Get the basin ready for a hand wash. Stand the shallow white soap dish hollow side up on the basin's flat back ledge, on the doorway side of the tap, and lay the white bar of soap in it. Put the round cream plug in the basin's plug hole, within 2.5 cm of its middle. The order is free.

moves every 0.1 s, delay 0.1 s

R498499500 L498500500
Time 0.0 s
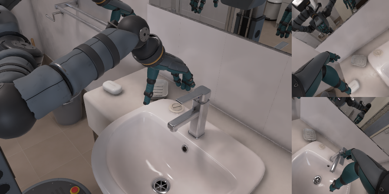C537 R511596389500600500577500563096t515488623i521606624m504606625r487607622l472604602e448558325 L480589466500600500423500437096t515512623i521394624m504394625r487393622l472396602e411539496

Rm500498500
Ri498500500m500481499r500489501l500498501
Ri496500500m500456485r500458494l502476507
Ri495500500m502445462r502437467l506446496
Rm502460456r503450448l507439468
Ri498500500l505462455
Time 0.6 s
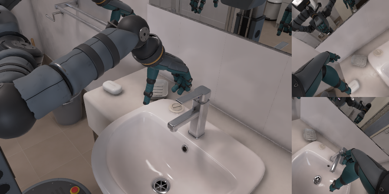C537 R511596389500600500577500563080t515488623i517606624m504561609r488562613l474576609e448558325 L480589466500600500423500437096t515512623i521394624m504394625r487393622l472396602e411539496

Rl501489465
Rm500499494l500500486
Ri500499500m500500495r500501495l500501494
R499500504t500506501i500494501 L496499503
R498500510t500511501i500489501 L491499507
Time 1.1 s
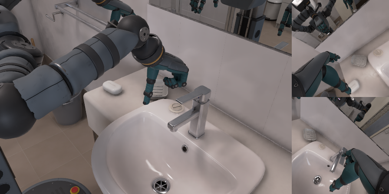C537 R511596389500600500577500563071t515488623i515605624m506543576r490540569l478538562e448558325 L480589466500600500423500437096t515512623i521394624m504394625r487393622l472396602e411539496

R497500520t500512501i500486498r500500499 L484499515
R498502529t500511499i500486492 L477499522
R499509537500501500500t500511493i500487484 L472499526
R500517542t500512486i500493489 L470500528
R503524541500501499500t501510484i500497492 L469500529
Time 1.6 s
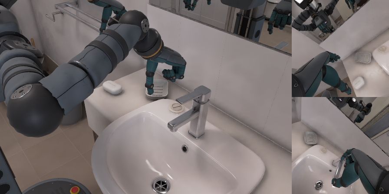C537 R511598401500600500578500563043t515505623i516583616m506543574r490540566l478539560e459562329 L471589475500600500423500437096t515512623i521394624m504394625r487393622l472396602e401540505

R505529538500501499500t500507495i500496497l500500499 L469499529
R508533534500501500500t500508502i502489495m501500498r500500497l501501498 L469499529
R510537530500501500500t500500498i500499500m501500500r499500500l501500500 L468500529
R512539527t500505495i500497499m500500499r500500499l500500499 L468500529
R513540524501501499500t500497495i499506501m500500501r500500501l500500501 L469500529
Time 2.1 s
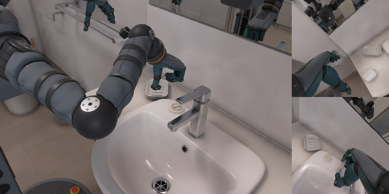C537 R516615421499600500579501561025t516519612i517573607m507543573r490540565l479539559e476579343 L455589491500600500423500437096t515512623i521394624m504394625r487393622l472396602e381543517

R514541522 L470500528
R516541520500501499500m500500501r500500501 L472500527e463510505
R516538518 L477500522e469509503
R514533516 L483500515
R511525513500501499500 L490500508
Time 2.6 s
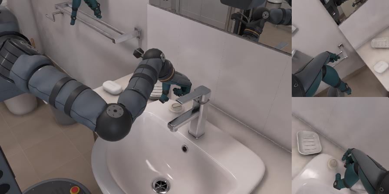C537 R523635433499600500580501560030t516516607i516578608m506543574r490540566l479539559e481593356 L441589505500600500423500437096t515512623i521394624m504394625r487393622l472396602e361550521

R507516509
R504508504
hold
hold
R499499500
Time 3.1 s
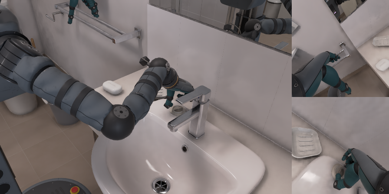C537 R528645438500600500580500560030t516516607i516579608m506543574r490540566l479539560e482598361 L438589508500600500423500437096t515512623i521394624m504394625r487393622l472396602e358551522

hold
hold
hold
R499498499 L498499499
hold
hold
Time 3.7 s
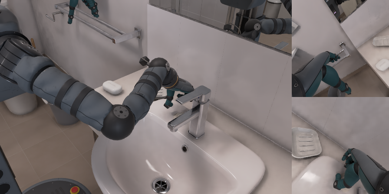C537 R528645438500600500580500560030t516516607i516579608m506543574r490540566l479539560e482598361 L438589508500600500423500437096t515512623i521394624m504394625r487393622l472396602e358551522

hold
R499499497499500499500
R500498493497499498500
R501498489494499496500
R502497486492499493500
R503498482490499492500
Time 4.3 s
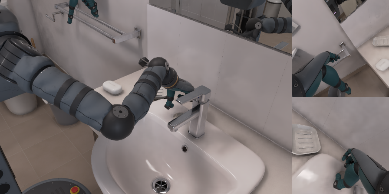C537 R529645435503600495580500560030t516516607i516579608m506543574r490540566l479539560e482597360 L437589508500600500423500437096t515512623i521394624m504394625r487393622l472396602e358551522

R504499480489498491500
R504500481490498492500
R502502484491498493500e500495497
R501503488493499495500
R501501493496500497500
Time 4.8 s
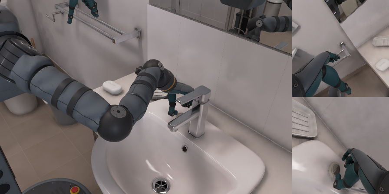C537 R531645425519596477578500563030t516516607i516579608m506543574r490540566l479539560e481594357 L437589508500600500423500437096t515512623i521394624m504394625r487393622l472396602e358551522

R500501497498500499500
R499500499
hold
hold
R498504501
R497510501
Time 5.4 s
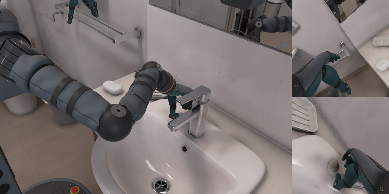C537 R532645423521594473578500563030t516516607i516579608m506543574r490540566l479539560e481594356 L437589508500600500423500437096t515512623i521394624m504394625r487393622l472396602e358551522

R497512501
R498511500
hold
R499501500
hold
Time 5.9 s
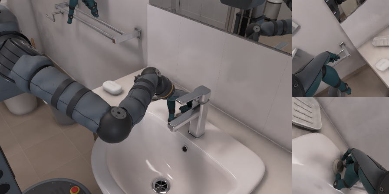C537 R531650423521594473578500563030t516516607i516579608m506543574r490540566l479539560e481596357 L437589508500600500423500437096t515512623i521394624m504394625r487393622l472396602e358551522

hold
Rt501505500i501495500
hold
Ri500500499
Rt500501500i500497499
Rt500505499i501492498m500500498r500500498l500500498
Rt501509497i502488496m500500497r500500497
Rt501511497i502487496m500500497l501500497
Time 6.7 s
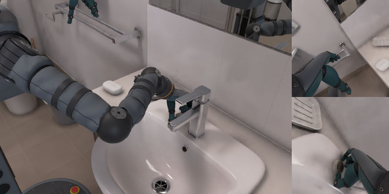C537 R531650423521594473578500563027t516518607i516577608m506544574r490540566l479539559e481596357 L437589508500600500423500437096t515512623i521394624m504394625r487393622l472396602e358551522

R499499499t501512497i502487496m500500497r500500497
R499497499m500500497r500500497l501501498
R499494500m500500497r500500497l501500498
R499491500500500499500m500500497r500500497l500500498
R499489500
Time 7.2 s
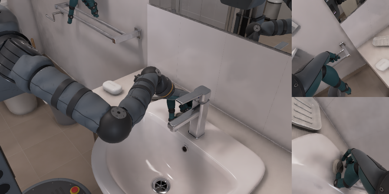C537 R531649423521594473578501563026t516519607i516576608m506544569r490540561l479540555e481596357 L437589508500600500423500437096t515512623i521394624m504394625r487393622l472396602e358551522

R499487499m500500497r500501497l500500498
R499487499
R499491500m500500497l500501498
hold
Rm500501498r499501499
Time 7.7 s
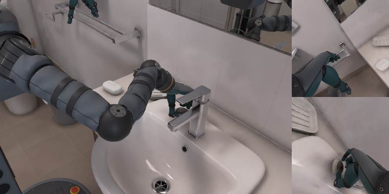C537 R531644423522594473578500563026t516519607i516576608m506544564r490541558l479540552e481594356 L437589508500600500423500437096t515512623i521394624m504394625r487393622l472396602e358551522

hold
Rr500501499l500501499
R496498498
R491497496500501500500
R483497493500503500500
R474496489500505500500
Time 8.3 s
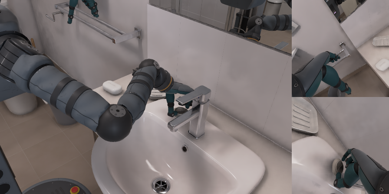C537 R530643423521594473578500563027t516519607i516576608m506545563r490542556l478541551e481593355 L437589508500600500423500437096t515512623i521394624m504394625r487393622l472396602e358551522

R467499484500508500500
R463506478500510500500
R465515474500511500500
R470523471500512501500 L499500500
R477530469499513501500
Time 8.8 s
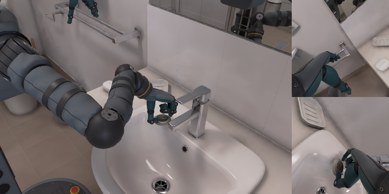C537 R513645413518594471587499550026t516519607i516576608m506545563r490542556l478541551e477590348 L437589508500600500423500437096t515512623i521394624m504394625r487393622l472396602e358551522

R484534468499513500500
R491536468500512500500
R498536467500512500500
R505535466500512500500
R511532465500512500500
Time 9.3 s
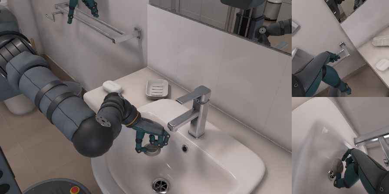C537 R505664395510594467596500528026t516519607i516576608m506545563r490542556l478541551e473590342 L437589508500600500423500437096t515512623i521394624m504394625r487393622l472396602e358551522

R513528468500511500500
R513524473500509500500
R509522482500505500500
R504521491500502500500e502510506
R500518498
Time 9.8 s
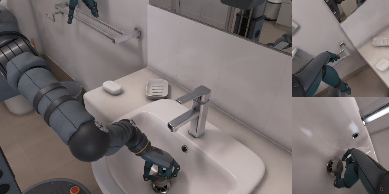C537 R512680380503594466599500511026t516519607i516576608m506545563r490542556l478541551e471592341 L437589508500600500423500437096t515512623i521394624m504394625r487393622l472396602e358551522

R500512501
R499507500
hold
hold
hold
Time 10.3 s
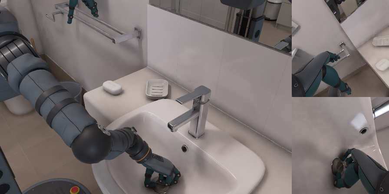C537 R512686379504594466599500510027t516519607i516576608m506545563r490542556l478541551e471596343 L437589508500600500423500437096t515512623i521394624m504394625r487393622l472396602e358551522

Rt500506499i501493498
Rt500501500i500499500
Rt500499500i500501500
Rt499498501i500502500
Rt500498500i500502500
Rt500498501
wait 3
R499499499
hold
Rt500499501
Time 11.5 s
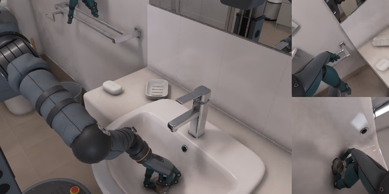C537 R512686379503594466599500510030t515517607i516579608m506545563r490542556l478541551e471596343 L437589508500600500423500437096t515512623i521394624m504394625r487393622l472396602e358551522

R499495500t500499501
R499489500
R500481500t501499500m500499504r500499502l500499502
R500473500m500499506r500498506l501498505
R499472500t500500499m500500507l500499504
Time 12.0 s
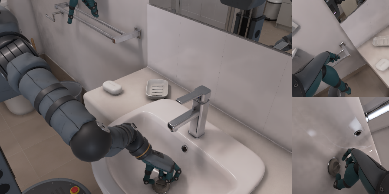C537 R512680379503594466599500510031t516516608i516579608m506544565r490541557l478541552e472593342 L437589508500600500423500437096t515512623i521394624m504394625r487393622l472396602e358551522

R499478500m500500506
R499487500m500500505r500500502l500500502
R499494500m500500504r500500502
Rr500500502
Rr500500502l500500502
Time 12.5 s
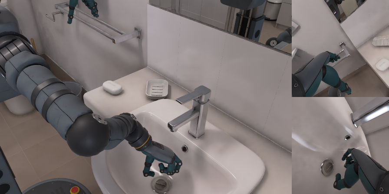C537 R512671379503594466599500510030t516516607i516579608m506544574r490540563l478540557e471586340 L437589508500600500423500437096t515512623i521394624m504394625r487393622l472396602e358551522

Rr500500502
Rt500499501i500501502m500500501
Rt502495508i500506510m499501512
Rt504487515i502516516m498514535
Rt499478514i504523512m499536546l501500501
Rt498479508i507518506m501557536l501499501
Ri506508501m502548516
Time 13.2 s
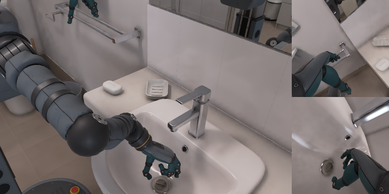C537 R512671379503594466599500510060t518502622i518597624m505557610r490540566l478540559e472586340 L437589508500600500423500437096t515512623i521394624m504394625r487393622l472396602e358551522

Ri504503500m501527502
Rt499497499m500510499
hold
R497498503t499509501i500495501m500495500
R493497508500499500500t500515502i500490501m500489500
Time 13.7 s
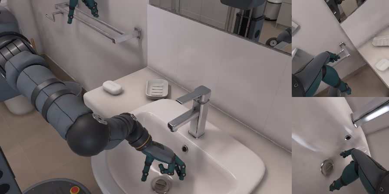C537 R512671379503594466599500510096t515488623i524605625m506606626r490540566l479539559e472586340 L437589508500600500423500437096t515512623i521394624m504394625r487393622l472396602e358551522

R487494516501497500500t500509501i500489500m500489500
R481489525502495500500t500505500m500490500
R479482534503493500500t500503500i500499499m500495500
R482475539504491501500t500501500i501500500m501500500
R487471541505490501500t500507500i500496500m500498499l500500499
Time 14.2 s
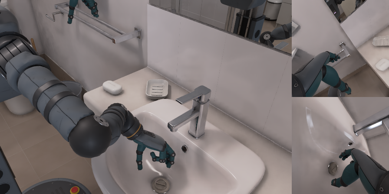C537 R505666390506595469598500517075t515501625i523592625m506591626r490540566l479539559e472588341 L437589508500600500423500437096t515512623i521394624m504394625r487393622l472396602e358551522

R492468542505489501500t500501500i500498500m500499500l500501500
R495468543505489502500t500506500i500497500m500496500
R497469543505489502500t500498500i500501500m500500501l500500501
R497472544505489502500
R494476546505489502500i500501500m500501500e513514529
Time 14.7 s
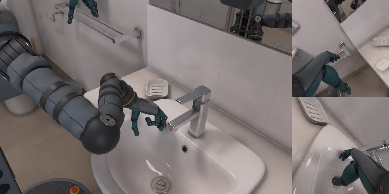C537 R501650414508598480593500537068t515506625i524589625m506589626r490540566l479540559e476593347 L437589508500600500423500437096t515512623i521394624m504394625r487393622l472396602e358551522

R490481549505489502500e513515535
R485487549504489503500
R479493548504490503500
R475497547504490502500
R472500545504491502500
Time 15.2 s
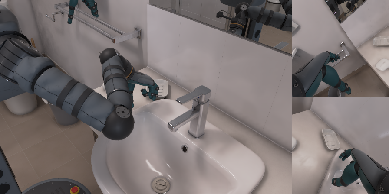C537 R495641441506599489583501555072t515504625i524590625m506590626r490540566l479539560e482602367 L437589508500600500423500437096t515512623i521394624m504394625r487393622l472396602e358551522

R469502543504491502500
R466504541504491502500e496513539
R464505539503492503500e494511538
R464505535503492503500e492510535
R465504530503492502500
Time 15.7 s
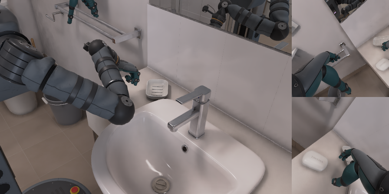C537 R477642466503600496573501569072t515504625i524590625m506590626r490540566l479539560e481610389 L437589508500600500423500437096t515512623i521394624m504394625r487393622l472396602e358551522

R471503522503494502500
R480502514502496502500
R489501507501497501500
hold
R499499499
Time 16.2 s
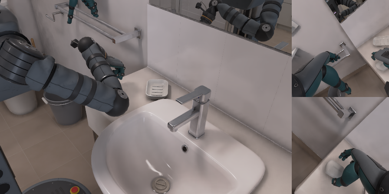C537 R464644477500600499565500576072t515504625i524590625m506590626r490540566l479539560e477614400 L437589508500600500423500437096t515512623i521394624m504394625r487393622l472396602e358551522

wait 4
R500500498
hold
hold
hold
R500503498501502500500
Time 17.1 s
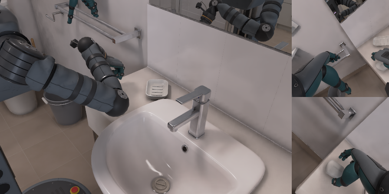C537 R464644477500600499565500576072t515504625i524590625m506590626r490540566l479539560e477614400 L437589508500600500423500437096t515512623i521394624m504394625r487393622l472396602e358551522

R501506497501504500500
R501509496500503500500
R501513496500502500500
R500514498
R500511499
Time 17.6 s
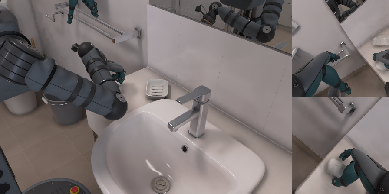C537 R464648476500600500568500573072t515504625i524590625m506590626r490540566l479539560e475616398 L437589508500600500423500437096t515512623i521394624m504394625r487393622l472396602e358551522

R500506499
hold
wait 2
Rt500504500i500495500m500495500
hold
Rt500504500i500495500m500495500
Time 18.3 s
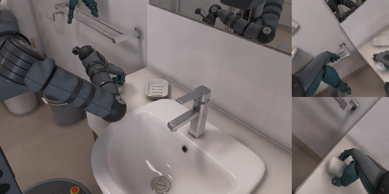C537 R464651476500600500568500573067t515505625i524588625m506588626r490540566l479539560e475617397 L437589508500600500423500437096t515512623i521394624m504394625r487393622l472396602e358551522

Rt500504500i500495500m500495500
Rt500504500i500495500m500495500
Ri500495500m500495500
Rt500504500i500495500m500495500
Rt500504500i500495500m500495500
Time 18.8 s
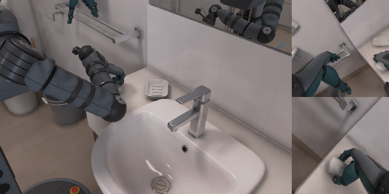C537 R464651476500600500568500573055t515510625i524580625m506580626r490540566l479539560e475617397 L437589508500600500423500437096t515512623i521394624m504394625r487393622l472396602e358551522

R499500498t500499500i500499500m500500499
Rt500504500i500499500m500498499l500500499
Rt500509499i500497500m500496499r500501498l500500497
Rt501513499i499495499m500494499r500500497l501500497
hold
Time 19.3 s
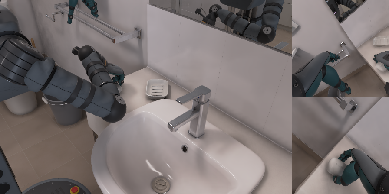C537 R464651476500600500568500573052t515512624i524578626m506579625r490541564l479539558e475617397 L437589508500600500423500437096t515512623i521394624m504394625r487393622l472396602e358551522

Rt501512499i499493499m500493499r500500497l501501497
Rr500500497
Rt500512499l500500498
Rr499500497l500500498
hold
R500499499
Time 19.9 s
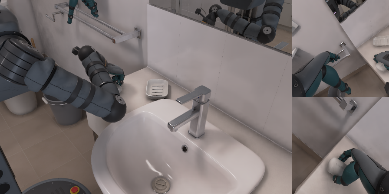C537 R464651476500600500568500573051t515512625i523577625m506578625r490540560l479540554e475617397 L437589508500600500423500437096t515512623i521394624m504394625r487393622l472396602e358551522

R500498499r500501498l500501498
R500496500
R500494500
R499490499i500495500r500501499l500501499
R499484498
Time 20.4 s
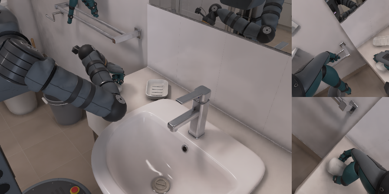C537 R464650476500600500568500573051t515512625i523577625m506578625r490541557l478541552e475617398 L437589508500600500423500437096t515512623i521394624m504394625r487393622l472396602e358551522

R500480499
R500481499r500502499e505491507
R499487499
R500494499
hold
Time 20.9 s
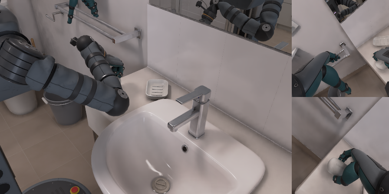C537 R464642476500600500568500573051t515512625i524577626m506578625r490543556l478542551e477613400 L437589508500600500423500437096t515512623i521394624m504394625r487393622l472396602e358551522

hold
hold
R503499499500502500500
R508499498500505500500
R516498498500508500500
R522498497500511500500
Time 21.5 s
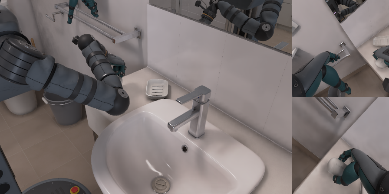C537 R467641476500600500572500569051t515512625i524577626m506578625r490543556l478542551e477613400 L437589508500600500423500437096t515512623i521394624m504394625r487393622l472396602e358551522

R525498497500514500500
R528498497500516500500
R529498497500517500500
R530497497500517499500
R531497497500517499500
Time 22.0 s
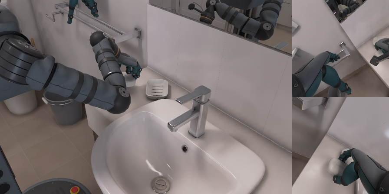C537 R482641475500600500589501546051t515512625i524577626m506578625r490543556l478542551e478612401 L437589508500600500423500437096t515512623i521394624m504394625r487393622l472396602e358551522

R531497497500517500500
R531498497500517500500
R530499498501516499500
R529500498501516499500e502493508
R527502497500517500500e502492510
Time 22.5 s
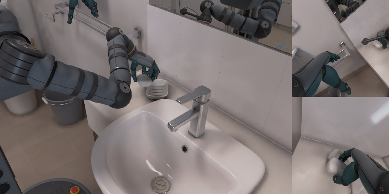C537 R499640474500600500599500516051t515512625i524577626m506578625r490543556l478542551e478610404 L437589508500600500423500437096t515512623i521394624m504394625r487393622l472396602e358551522

R523504497500515500500
R519505498500512499500
R514504498500509499500
R508502498500506500500
R503501499
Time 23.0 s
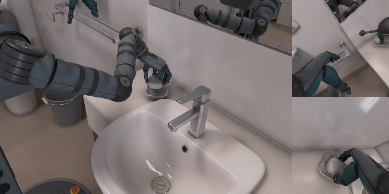C537 R510642473500600499600500492051t515512625i524577626m506578625r490543556l478542551e478607409 L437589508500600500423500437096t515512623i521394624m504394625r487393622l472396602e358551522

hold
R500500499501500499500
hold
R499499498500500500500
hold
R500500498
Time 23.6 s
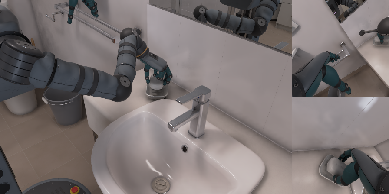C537 R511643473500600500600500491051t515512625i524577626m506578625r490543556l478542551e478607409 L437589508500600500423500437096t515512623i521394624m504394625r487393622l472396602e358551522

R501505497
R502510495
R502512496
R501511497
R499507498
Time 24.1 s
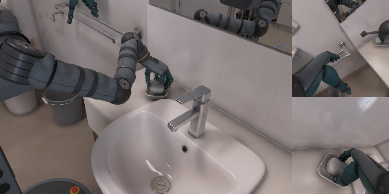C537 R512647472500600500600500491051t515512625i524577626m506578625r490543556l478542551e478609408 L437589508500600500423500437096t515512623i521394624m504394625r487393622l472396602e358551522

hold
hold
Rt501509499i500496499m500496499
R500500499t500503500i500499500m500499500
Rt500499500i500501500m500501500
Rt500499500i500501500m500502500
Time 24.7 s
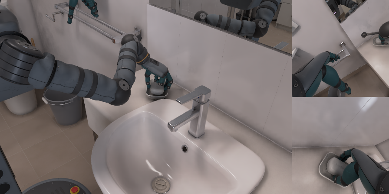C537 R512648472500600500600500491051t515512624i524577625m506578625r490543556l478542551e478610407 L437589508500600500423500437096t515512623i521394624m504394625r487393622l472396602e358551522

Rt500498500i500502500m500503500
Rt500497500i500503500m500503500
Rt500496500i500503500m500504500
Rt500495500i500504500m500504501
Rt500494500m500505501
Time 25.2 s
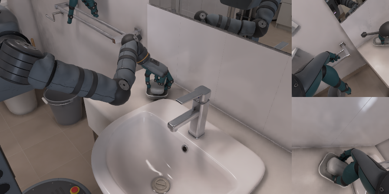C537 R512648472500600500600500491053t515511624i524579626m506579625r490543556l478542551e478609407 L437589508500600500423500437096t515512623i521394624m504394625r487393622l472396602e358551522

Rt500493500i500504500m500505501
Ri500504500m500505501
Rt500492500i500505500m500506501
Rt500491500
Rt500490499
Rt500489499i501505500m500507501
Rt500488499i501506500
R500500498m501508501
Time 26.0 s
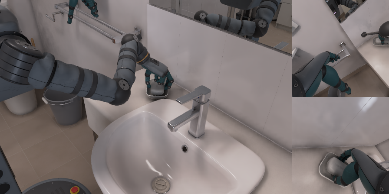C537 R512648472500600500600500491054t515511624i524580625m506580625r490543556l478542551e478609407 L437589508500600500423500437096t515512623i521394624m504394625r487393622l472396602e358551522

Rt500487500
R499499499t500487499
R499495499t500486499i500506500
R499492499m500507501
R498490501t500499500i500502500m499500500r500497510l501497509
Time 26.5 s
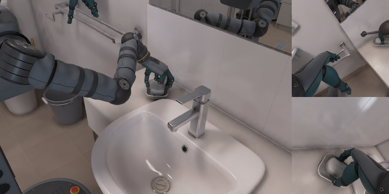C537 R512646472500600500600500491069t515502624i524585626m507587626r490543556l478542551e478609407 L437589508500600500423500437096t515512623i521394624m504394625r487393622l472396602e358551522

R498489502i500498500m499497499
R498493501t500507501i500497500m500496499
Rt500506500
Rt500505500
Rt500504500
Rt500501500i500499500m500498500
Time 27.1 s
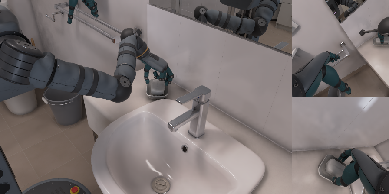C537 R511643473500600500600500491059t515509624i524583625m507584625r490540566l479539560e478608409 L437589508500600500423500437096t515512623i521394624m504394625r487393622l472396602e358551522

Rt500497500i499502500m499500500r500500501
Rt500491501i499510501m499506501r500498514l500499504
Rt500486501i498515501m499515501r498510539l501501525
Rt500484499i498519498m498517500r496546553l497524546
Rt500488498m498516499r496564539l492559539
Rm499510499r499554515l492559517
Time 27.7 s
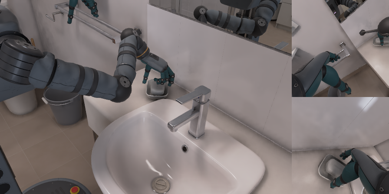C537 R511643473500600500600500491093t515493624i522602625m505599626r487565617l477549600e478608409 L437589508500600500423500437096t515512623i521394624m504394625r487393622l472396602e358551522

Rr501525500l496540495
Rr501509498l501512495
Rl501506497
R500504500l500505497
R500509500500499500500
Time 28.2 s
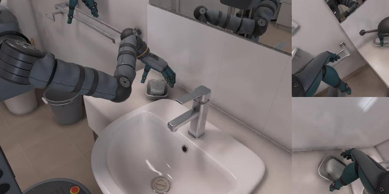C537 R511643473500600500600500491096t515488623i521606624m504606625r487606622l473602604e478608409 L437589508500600500423500437096t515512623i521394624m504394625r487393622l472396602e358551522

R499513500
R500515499500499500500
R499514499
R500511499
R500505499
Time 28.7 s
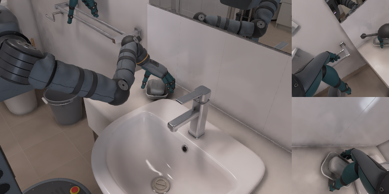C537 R511651473500600499600500493096t515488623i521606624m504606625r487607621l473602603e477610408 L437589508500600500423500437096t515512623i521394624m504394625r487393622l472396602e358551522

hold
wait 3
R499500499t500502501i500499501m500499500r500499500l499500500
Rt500509501i500491501m500495500r500495500l500495503
Rr500495500
Rt500506501m500495500r500495500l500496502
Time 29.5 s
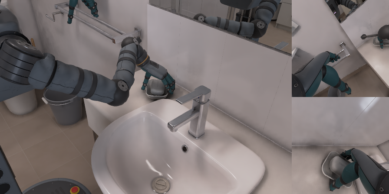C537 R511651473500600500600500493096t515490624i521603625m504605625r487605621l472600605e476611408 L437589508500600500423500437096t515512623i521394624m504394625r487393622l472396602e358551522

Rt500500501i500501500m500495500r500495500l500497501
Rm500495500r500495500l500497501
Rt500500501m500495500r500495500l500498501
Rm500495500r500494500l500496502
Rm500495500r500499500l500490502
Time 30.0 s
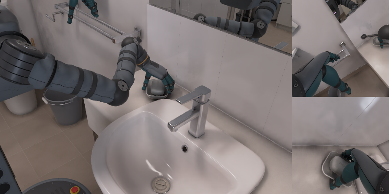C537 R511651473500600500600500493092t515492624i521600625m504596625r487597621l472594607e476611408 L437589508500600500423500437096t515512623i521394624m504394625r487393622l472396602e358551522

Rm500495500r500501500l500496501
Rt500502500i500498500m500499500r500499500l500502499
Rt500515503i499492501m500497500l500506499
Rt500526504i499487502m500494500r500496501
Rt500531503i499485502m500491500r500495501l500501500
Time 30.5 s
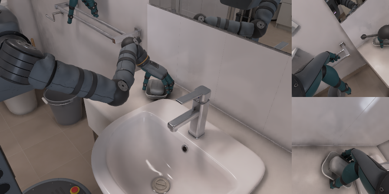C537 R511651473500600500600500493086t515494625i521596625m504593625r487595621l472593608e476611408 L437589508500600500423500437096t515512623i521394624m504394625r487393622l472396602e358551522

Ri500486502
R501499499i500485501m500489499l500498501
R500498499
R500496499
R500494499
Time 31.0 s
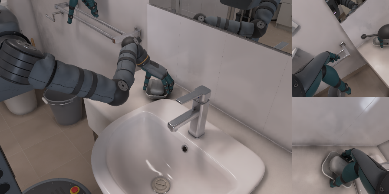C537 R511651473499600499600501493084t516496625i521595625m504593625r487595622l472592608e476611408 L437589508500600500423500437096t515512623i521394624m504394625r487393622l472396602e358551522

R500490499
R499487499
R499484499
R500485499
R500490499t498528501e504493501
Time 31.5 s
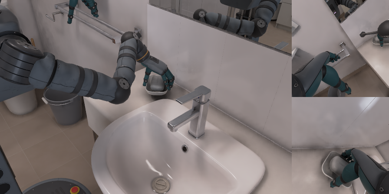C537 R511645473500600500600500493084t516496625i521595625m504593625r487595622l472592608e477609409 L437589508500600500423500437096t515512623i521394624m504394625r487393622l472396602e358551522

R499495499
hold
hold
R500498498
R502493496500499500500
R504485493
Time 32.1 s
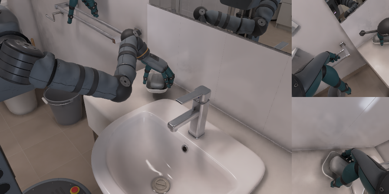C537 R511644473500600500600500493083t515497625i521595625m504593625r487594622l472592608e478607408 L437589508500600500423500437096t515512623i521394624m504394625r487393622l472396602e358551522

R507474488500498500500
R511465483500496500500
R514458479501495500500
R516455475500494500500
R518456471500494500500
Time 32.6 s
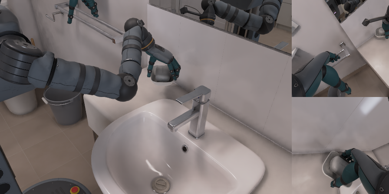C537 R516629466500600500600500498082t515497625i521595625m504593625r487594622l472592608e483602403 L437589508500600500423500437096t515512623i521394624m504394625r487393622l472396602e358551522

R519458469500494500500
R519460466500494500500e511479475
R520462465500494500500e509479474
R521465463500494500500e506481474
R522468461500493500500
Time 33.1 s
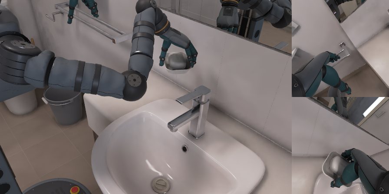C537 R527607449500600500599500510082t515497625i521595625m504593625r487594622l472592608e490591389 L437589508500600500423500437096t515512623i521394624m504394625r487393622l472396602e358551522

R523471460500493500500
R524474458500493500500
R525477457500493499500
R525480456499493499500
R526485455499493500500
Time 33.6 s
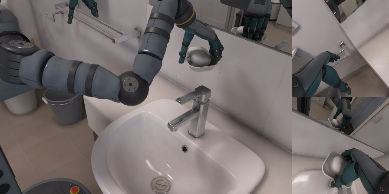C537 R541592427500600500597500524082t515497625i521595625m504593625r487595622l472592608e490583374 L437589508500600500423500437096t515512623i521394624m504394625r487393622l472396602e358551522

R527490454500492500500
R527497454500492499500
R527504455500491499500
R526514457500491499500
R524522460500491499500
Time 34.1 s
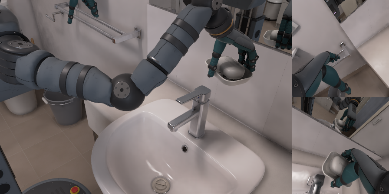C537 R555588404500600500593500537082t515497625i521595625m504593625r487595622l472592608e488579364 L438589508500600500423500437096t515512623i521394624m504394625r487393622l472396602e358551522

R519532466499490499500
R515540473499491499500
R510546480499492499500
R505550485500493499500
R501552490500493500500
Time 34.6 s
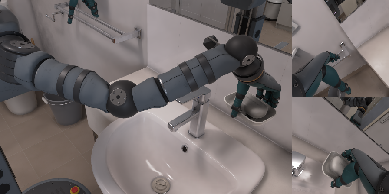C537 R567608384500600500584500554082t515497625i521595625m504593625r487595622l472592608e486582361 L438589508500600500423500437096t515512623i521394624m504394625r487393622l472396602e357551522

R499552494499494500500
R497548498499495499500
R496543499500496499500
R496535500
R497526500
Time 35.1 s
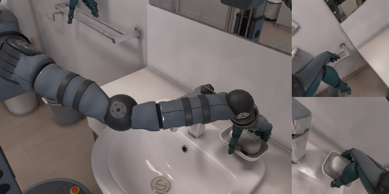C537 R568636381500600500578500563082t515497625i521595625m504593625r487595622l472592608e485591362 L438589508500600500423500437096t515512623i521394624m504394625r487393622l472396602e357551522

R497517500
R497510501
R497504501
R498500500t499526502i501485502
hold
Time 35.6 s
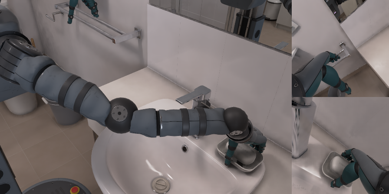C537 R567646381500600500578500563082t515497625i521595625m504593625r487594622l472592608e484594363 L437589508500600500423500437096t515512623i521394624m504394625r487393622l472396602e357551522

hold
R498500500t499520502i500489501m500492500r500497500
Rt500507501i500496500m500498500r500499500
Rt500499500i500501500m500501500r500501500
Ri500502500m500502500r500502500l500501499
Rt500499500i500502500m500502500r500502500l500502499
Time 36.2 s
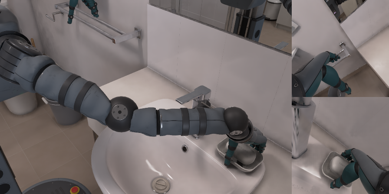C537 R567646381500600500578500563087t515493624i521597625m504594625r487595622l472592608e485594364 L437589508500600500423500437096t515512623i521394624m504394625r487393622l472396602e358551522

Rt500499500i500502500m500502500r500503500l500503499
Rt500497499i500504500m500507500r500507500l500506498
Rt500496499i500506499m500511500r500510500l500511495
Ri500505499r500507500l500510495
Rr500504500l499508496
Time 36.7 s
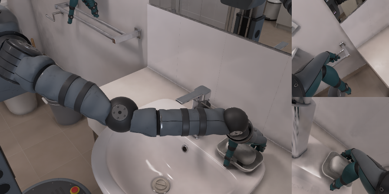C537 R567646381500600500578500563096t515489623i521603625m504604626r487605622l473599605e485594364 L438589508500600500423500437096t515512623i521394624m504394625r487393622l472396602e358551522

hold
R498497500
hold
hold
R497497500
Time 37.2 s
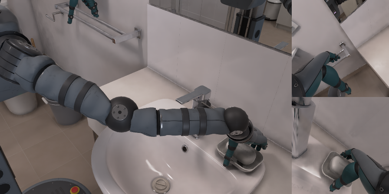C537 R567646381500600500578500563096t515488623i521605624m504606625r487607622l472605602e485594364 L437589508500600500423500437096t515512623i521394624m504394625r487393622l472396602e358551522

R497491500
R498485500
R496478499
R494472497e499491488
R489473491e495491481
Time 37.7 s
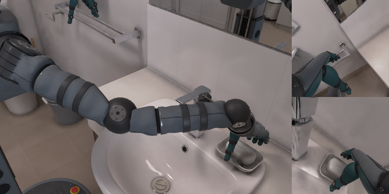C537 R567638380500600500578500563096t515488623i521605624m504606625r487607622l472605602e484593361 L438589508500600500423500437096t515512623i521394624m504394625r487393622l472396602e358551522

R485475485e491492477
R480472479e487489471
R476467475
R475467476
R478471479
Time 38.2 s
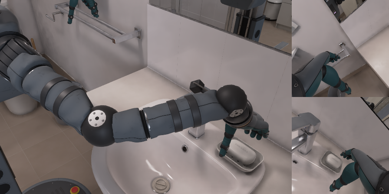C537 R558623370501600500578500563096t515488623i521605624m504606625r487607622l472605602e477586346 L437589508500600500423500437096t515512623i521394624m504394625r487393622l472396602e358551522

R484478485e488469483
R489485492e492467490 Le502500501
R493493496e495477496
Re497489498
hold
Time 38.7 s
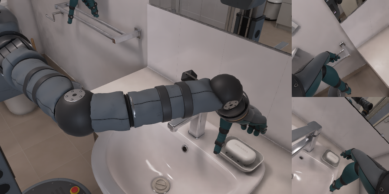C537 R552614364501600500578500563096t515488623i521605624m504606625r487607622l472605602e470570337 L437589508500600500423500437096t515512623i521394624m504394625r487393622l472396602e358551522

hold
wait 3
L498500500
hold
hold
hold
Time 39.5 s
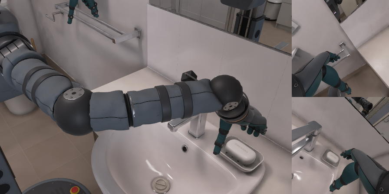C537 R552614364500600500578500563096t515488623i521605624m504606625r487607622l472605602e470569337 L437589508500600500423500437096t515512623i521394624m504394625r487393622l472396602e358552522

hold
hold
hold
hold
hold
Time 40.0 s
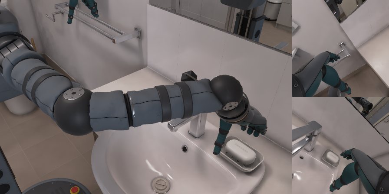C537 R552614364500600500578500563096t515488623i521605624m504606625r487607622l472605602e470569337 L437589508500600500423500437096t515512623i521394624m504394625r487393622l472396602e358552522

hold
hold
hold
hold
hold
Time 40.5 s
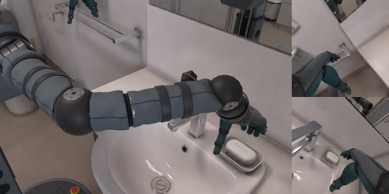C537 R552614364500600500578500563096t515488623i521605624m504606625r487607622l472605602e470569337 L437589508500600500423500437096t515512623i521394624m504394625r487393622l472396602e358552522

done
